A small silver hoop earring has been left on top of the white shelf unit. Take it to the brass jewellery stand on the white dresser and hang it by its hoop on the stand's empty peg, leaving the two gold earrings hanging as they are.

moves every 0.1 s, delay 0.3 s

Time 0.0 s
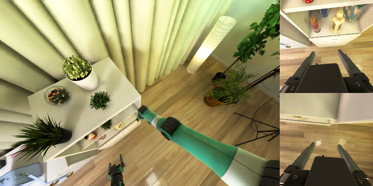C564 R503719292500600500580500560080e533614261 L451718215471588539580500560080e500630150

hold
B499500503
B497500510
B494499520
B491498531
B488498541
B485498550
B482497558
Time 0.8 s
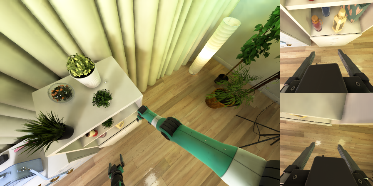C564 R503719292500600500580500560080e534614261 L451718215471588539580500560080e499630151

B480497565
B479496571
B478496576
B476495579
B476495581
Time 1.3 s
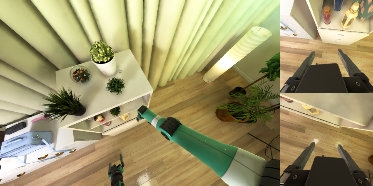C564 R503719292500600500580500560080e534614262 L451718215471588539580500560080e498630152

B476495581
B476496580
B476496578
B478496575
B479496570
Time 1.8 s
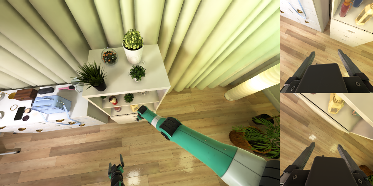C564 R503719292500600500580500560080e534614262 L451718215471588539580500560080e497630152

B481497564
B483497557
B486497548
B488498539
B491499529
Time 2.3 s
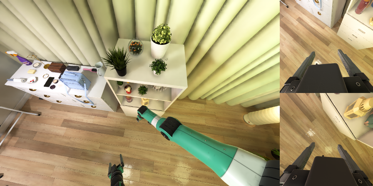C564 R503719292500600500580500560080e534614262 L451718215471588539580500560080e498630152

B494500520
hold
hold
hold
hold
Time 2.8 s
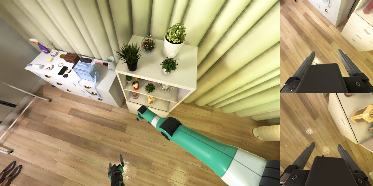C564 R503719292500600500580500560080e534614261 L451718215471588539580500560080e499630151

hold
R500500505502501501500
R501501511504501503500
R502500521509502506500
R504499529513503509500
R507495533516504511500
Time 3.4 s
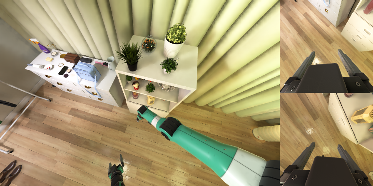C564 R503719293500600501580500560080e534615261 L451718215471588539580500560080e500630150

R511491534517505512493
R515485531518505512500
R519479528518505512500
R523472524518505512500
R527466521518506512494
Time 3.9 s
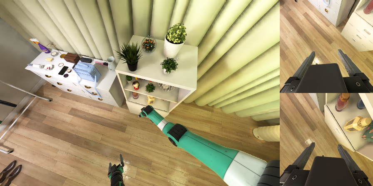C564 R505717305487597519583500556080e545624253 L451718215471588539580500560080e500630150

R531459516518506511500
R533454511518506510500
R534450507518507509500
R535448504517507509493
R535446501516507508500
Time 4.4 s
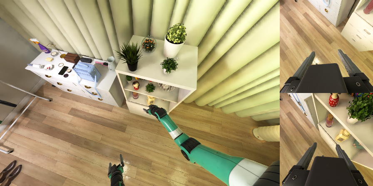C564 R516704316473584546587502549067e561631237 L451718215471588539580500560080e500630151

R534444499516507507500
R533444497515507506500
R533443497514508505491
R533443498513508504500
R533443500513509504494
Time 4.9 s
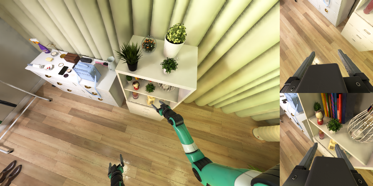C564 R532680317469566568592502540060e571632217 L451718215471588539580500560080e500630151

R534444503513510504500
R535445507513511504495
R537447513512512503500
R538450519511513503500
R539453527510513503500
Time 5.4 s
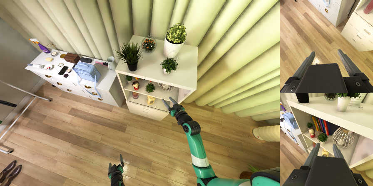C564 R547654316475548584596502528045e570629204 L451718215471588539580500560080e500630150

R539458533509512503500
R538463539508510502500
R535469544508508501500
R532473548506506500500
R529477552505503499500
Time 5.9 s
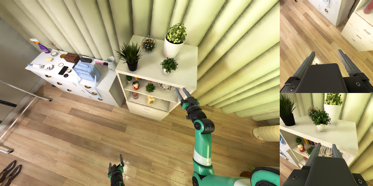C564 R564632325489533594599503510040e566631209 L451718215471588539580500560080e500630150

R525480555503500498500
R521484557502497497500
R516488558501493496500
R513493559499491496500
R507501559497489496500
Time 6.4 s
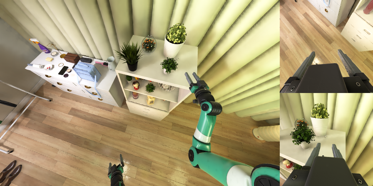C564 R578620347496524597600503504040e569632234 L451718215471588539580500560080e500630150

R501510558494488496500
R492522553491487497500
R485530546488487498500
R482533534487489498500
R482530524488492498500
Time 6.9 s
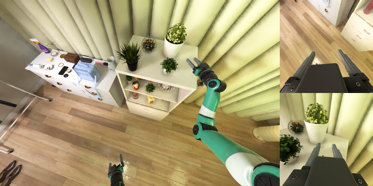C564 R583618374484526595598497517040e578624260 L451718215471588539580500560080e500630150

R486523513491495499500
R490514507494497500500
R496507503
R498503501
hold
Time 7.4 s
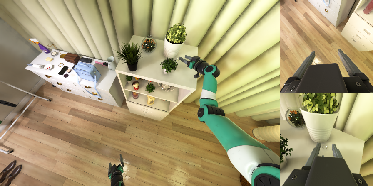C564 R577630389471541586595499533040e581611277 L451718215471588539580500560080e500630150

hold
R498503503498500499500
R497507506496500498500
R496512512493500497500
R495517515491500497500
R495517515491500497500
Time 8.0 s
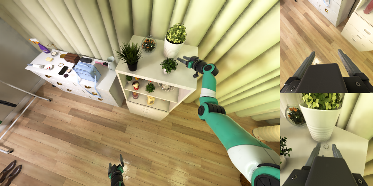C564 R576632390470544584594500534040e581610279 L451718215471588539580500560080e500630150

R496515511492500497500
R497511506
R499508503497500498500
R500505501
hold
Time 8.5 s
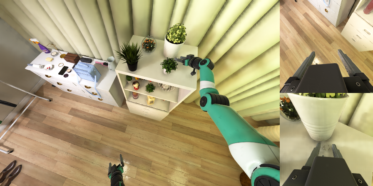C564 R574638396472555579594500534040e580599287 L451718215471588539580500560080e500630150

R500505500499501500500
hold
hold
R499505500
hold
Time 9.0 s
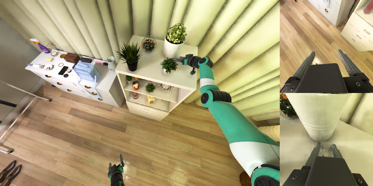C564 R573639396472557577594500534040e580597289 L451718215471588539580500560080e500630150

hold
R499503500
R499502500499500500497
hold
R499502500500500500497
hold
R499502500500500500497
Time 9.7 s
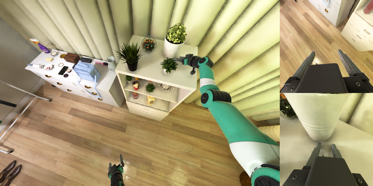C564 R574639397473558577594500534037e580597289 L451718215471588539580500560080e500630150

hold
R499502500500500500497
hold
R499502500500500500497
hold
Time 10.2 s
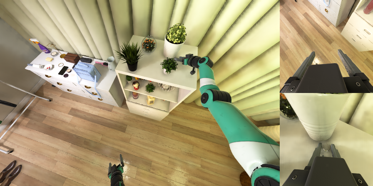C564 R573639397472558577594500534030e580597289 L451718215471588539580500560080e500630150

R499502500500500500497
hold
R500502499500500500497
R500502499
hold
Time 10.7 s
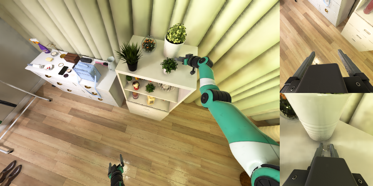C564 R573639397472557577594500534024e580597289 L451718215471588539580500560080e500630150

hold
R500499498
R501496497501500500500
R504489493504500501500
R507482489509500502500
R509478483513499501500
R510476481515499499500
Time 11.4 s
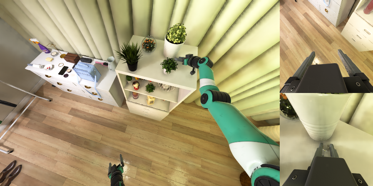C564 R573639396472557577594500534024e580598289 L451718215471588539580500560080e500630150

R510476480516498494500
R510478479515498489500
R508480477514498485500
R505483474513499483500
R502486470513499482500
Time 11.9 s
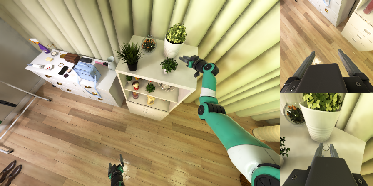C564 R577630389472543586594493534024e581611277 L451718215471588539580500560080e500630150

R498488465512499482500
R494491460511499482500
R490495456510499482500
R486499451509499481500
R483503448507499481500
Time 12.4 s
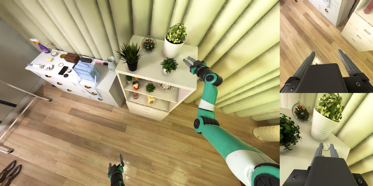C564 R579622377480531593587462531024e578622263 L451718215471588538580500560080e500630150

R481507446505499481500
R480512445504499482500
R479517445502498482500
R479521446499497481500
R480526448497496481500
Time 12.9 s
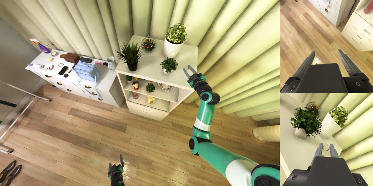C564 R573622354487524596571435526024e571631240 L451718215471588538580500560080e500630150

R482531451495495481500
R484536454494494481500
R486539458493493481500
R488542462492492482500
R490544465492492483500
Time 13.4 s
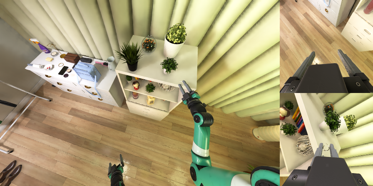C564 R565632330490529595549418530024e567631213 L451718215471588538580500560080e500630150

R491543469492492484500
R493540472492492485500
R495532479493494488500
R497523485495495492500
R499512492
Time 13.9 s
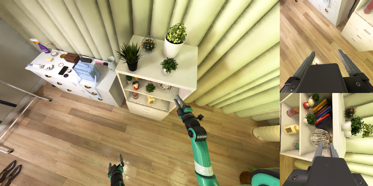C564 R559650313490543590520412544024e570627197 L451718215471588538580500560080e500630150

R500505497
R500501500499500500500
hold
hold
hold
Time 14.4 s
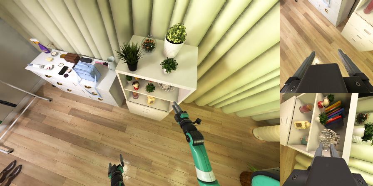C564 R558660307489550586507414550024e571625193 L451718215471588539580500560080e500630150

hold
B504503500
B510509500
B517517499
B523523499
B530529499
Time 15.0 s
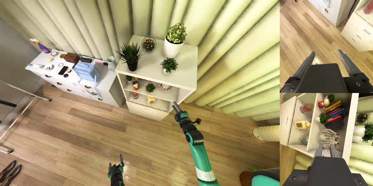C564 R558660307490550586507414551024e571625193 L452718215471588539580500560080e499630150

B535534499
B540539499
B544543499
B547546499
B549547499
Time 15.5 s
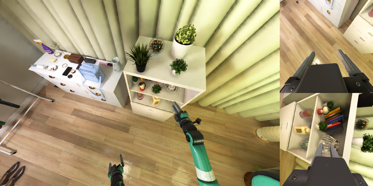C564 R558660307489550586507414551024e571625193 L451718215471588539580500560080e500630150

B550548499
B550548499
B549548499
B548546499
B545543499
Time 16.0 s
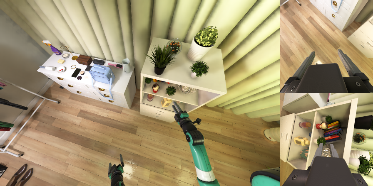C564 R558660307489550586507414551024e571625193 L451718215471588539580500560080e500630150

B541539499
B536535499
B530530499
B524524499
B518518499
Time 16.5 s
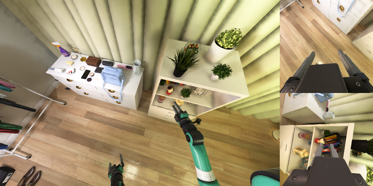C564 R558660307490550586507414551024e571625193 L451718215471588539580500560080e500630150

B512511500
hold
B503501500
B505501500
B509503500
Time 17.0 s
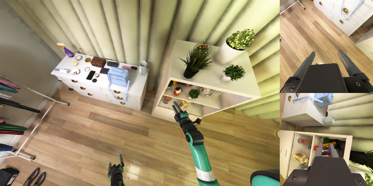C564 R558660307490550586507414551024e572625193 L451718215471588539580500560080e500630150

B513505499
B518507499
B522508500
B525508500
B528509500
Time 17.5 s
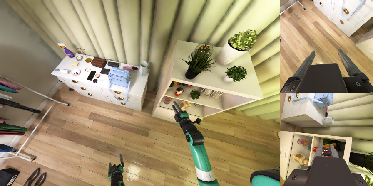C564 R558660307490550586507414551024e571625193 L451718215471588539580500560080e500630150

B532511499
B535512499
B539513499
B542514500
B545515499
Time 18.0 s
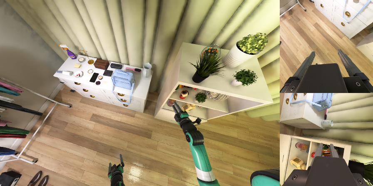C564 R558660307490550586507414551024e571625193 L451718215471588539580500560080e500630150

B548516499
B551517499
B554519499
B556519499
B559520499
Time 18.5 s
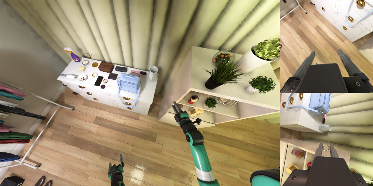C564 R558660307490550586507414551024e571625193 L451718215471588539580500560080e500630150

B561520499
B563521499
B565522499
B567523499
B568523499
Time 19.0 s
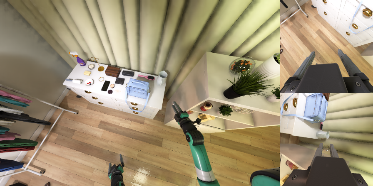C564 R558660307489550586507414551024e571625193 L451718215471588539580500560080e500630150

B569523499
B570524499
B572524499
B573524499
B573524498
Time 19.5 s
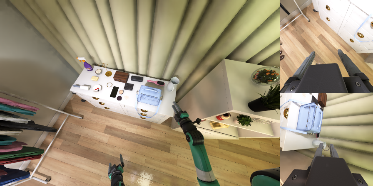C564 R558660307490550586507414551024e571625193 L451718215471588539580500560080e500630150

B573525498
B573525499
B573525499
B573524499
B572524499
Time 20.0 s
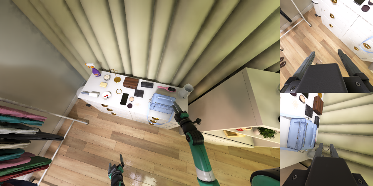C564 R558660307489550586507414551024e571625193 L451718215471588539580500560080e500630150

B571524499
B570524499
B569523499
B568523499
B567522498
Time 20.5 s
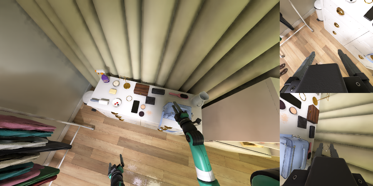C564 R558660307490550586507414551024e571625193 L451718215471588539580500560080e500630150

B565522498
B563521499
B560521499
B558520499
B556519499
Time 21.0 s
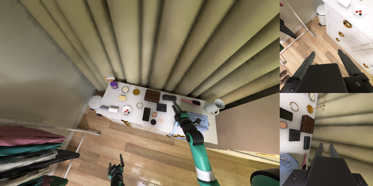C564 R558660307490550586507414551024e571625193 L451718215471588539580500560080e500630150

B554518499
B551517499
B547516499
B544515500
B541514500
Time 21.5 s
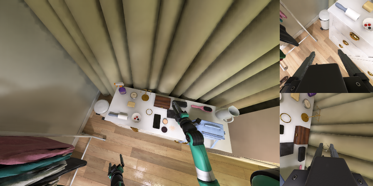C564 R558660307490550586507414551024e571625193 L451718215471588539580500560080e500630150

B538513499
B535511499
B532510499
B528509500
B524508500
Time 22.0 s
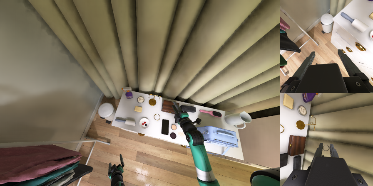C564 R558660307490550586507414551024e571625193 L451718215471588539580500560080e500630150

B520507500
B516506500
B512505500
B509503499
hold
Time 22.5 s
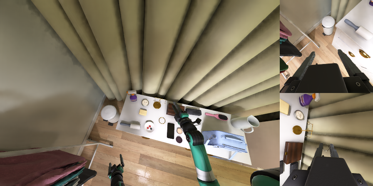C564 R558660307490550586507414551024e571625193 L451718215471588539580500560080e500630150

hold
hold
hold
hold
R499504499500499498500
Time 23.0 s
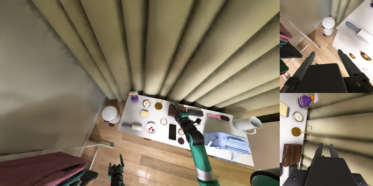C564 R558660307490550586507414551024e571625193 L451718215471588539580500560080e500630150

R499508499499497495500
R498516497498494490500
R498521497497492486500
R498526496497491482500
R499527497498490480500
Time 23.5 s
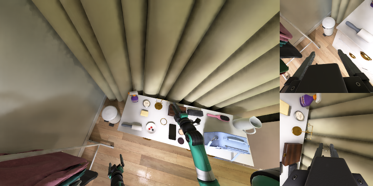C564 R558662307490551585502414552024e572625193 L451718215471588539580500560080e500630150

R501527497499490480500
R503527498499490480500
R504526499500490480500
R505525501500490480500
R505526502500490480500
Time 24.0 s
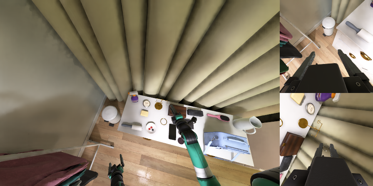C564 R558674305493556582471420552024e574626196 L451718215471588539580500560080e500630150

R504526502499490480500
R503527503498490480500
R502527503497490480500
R500527503495490480500
R499527502494490481500
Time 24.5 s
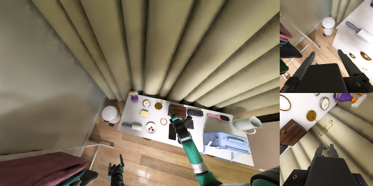C564 R559685306498558581440434545024e574627199 L451718215471588539580500560080e500630150

R498526502494490481500
R498525501493490481500
R497522500493490481500
R497520500492491481500
R497518499492491481500
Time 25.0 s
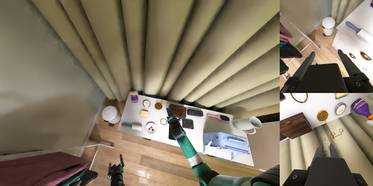C564 R559698307504564577416460538024e574630207 L451718215471588539580500560080e500630150

R497516499492491482500
R497513499494493485500
R498509499495494488500
R499505500
R499502500498498497500
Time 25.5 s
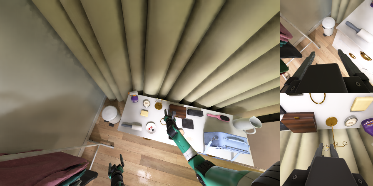C564 R558706307513570570404491527024e573632215 L451718215471588539580500560080e500630150

hold
hold
hold
R501502504499500500500
R502504509498500500500
R504507516496500501500
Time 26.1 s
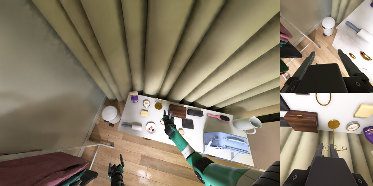C564 R558708307516571569403500523024e572632219 L451718215471588539580500560080e500630150

R505508521494500501500
R505508522495500501500
R504506520496500501500
R504504516
R504502514
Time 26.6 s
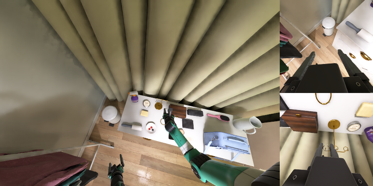C564 R559710312516574565403500523024e569632223 L451718215471588539580500560080e500630150

R503503512
R502504511
R502504510
R502504510
R502504508
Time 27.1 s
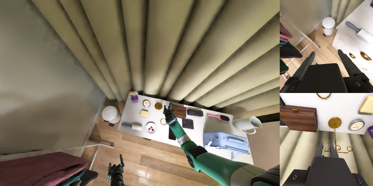C564 R561712319515576563403500523024e566632231 L451718215471588539580500560080e500630150

R502504507
hold
hold
hold
R500500500500500500513
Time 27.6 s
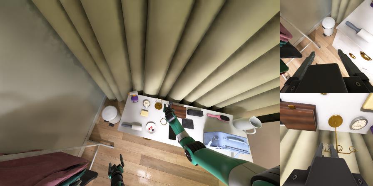C564 R561714324515576563403500523024e565632237 L451718215471588539580500560080e500630150

hold
hold
hold
hold
R499499497
R498497494
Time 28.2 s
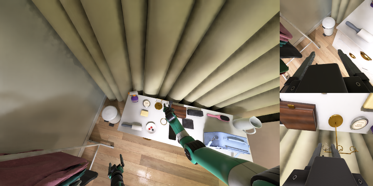C564 R562714324515576563403500523037e565632237 L451718215471588539580500560080e500630150

R497495487
R496492481501500500500
R494487473504500499500
R492482468507499498500
R492479465509499498500
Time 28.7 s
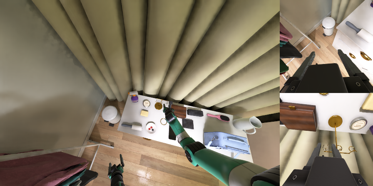C564 R561713322515576563403500523037e565632234 L451718215471588539580500560080e500630150

R493478466511500498500
R494482473510500498500
R496487482507500498500
R498493491504500499500
hold
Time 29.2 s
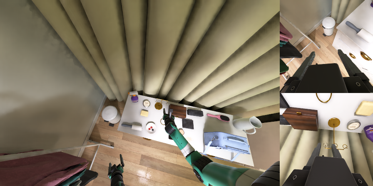C564 R558706308516570570403500523037e572632218 L451718215471588539580500560080e500630150

hold
hold
hold
hold
hold
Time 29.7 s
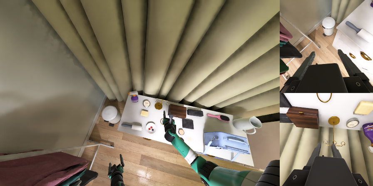C564 R557702303518564574403500523037e576631215 L451718215471588539580500560080e500630150

hold
hold
hold
hold
hold
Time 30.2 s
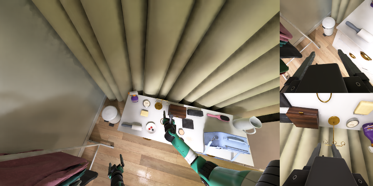C564 R557702303517564574403500523037e576631215 L451718215471588539580500560080e500630150

hold
hold
hold
hold
hold
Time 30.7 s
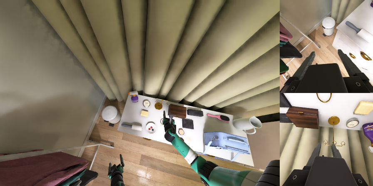C564 R557702303517564574403500523037e576631215 L451718215471588539580500560080e500630150

hold
hold
hold
hold
hold
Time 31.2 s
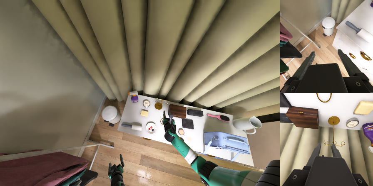C564 R557702303517564574403500523037e576631215 L451718215471588539580500560080e500630150

hold
hold
hold
hold
hold
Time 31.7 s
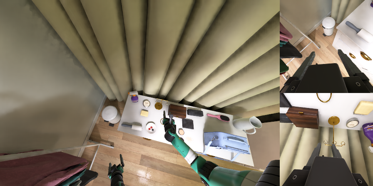C564 R557702303517564574403500523037e576631215 L451718215471588539580500560080e500630150

hold
hold
hold
hold
hold
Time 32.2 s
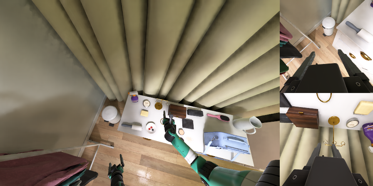C564 R557702303517564574403500523037e576631215 L451718215471588539580500560080e500630150

hold
hold
hold
hold
hold
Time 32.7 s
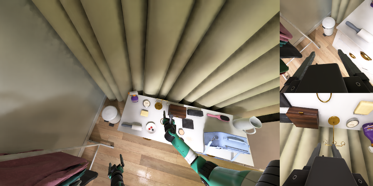C564 R557702303517564574403500523037e576631215 L451718215471588539580500560080e500630150

hold
hold
hold
hold
hold
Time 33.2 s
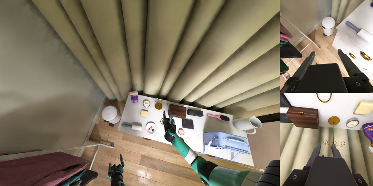C564 R557702303517564574403500523037e576631215 L451718215471588539580500560080e500630150

hold
hold
hold
hold
hold
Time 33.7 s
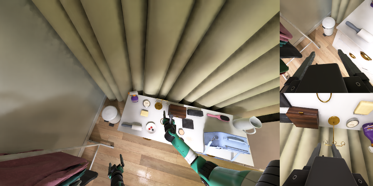C564 R557702303517564574403500523037e576631215 L451718215471588539580500560080e500630150

done
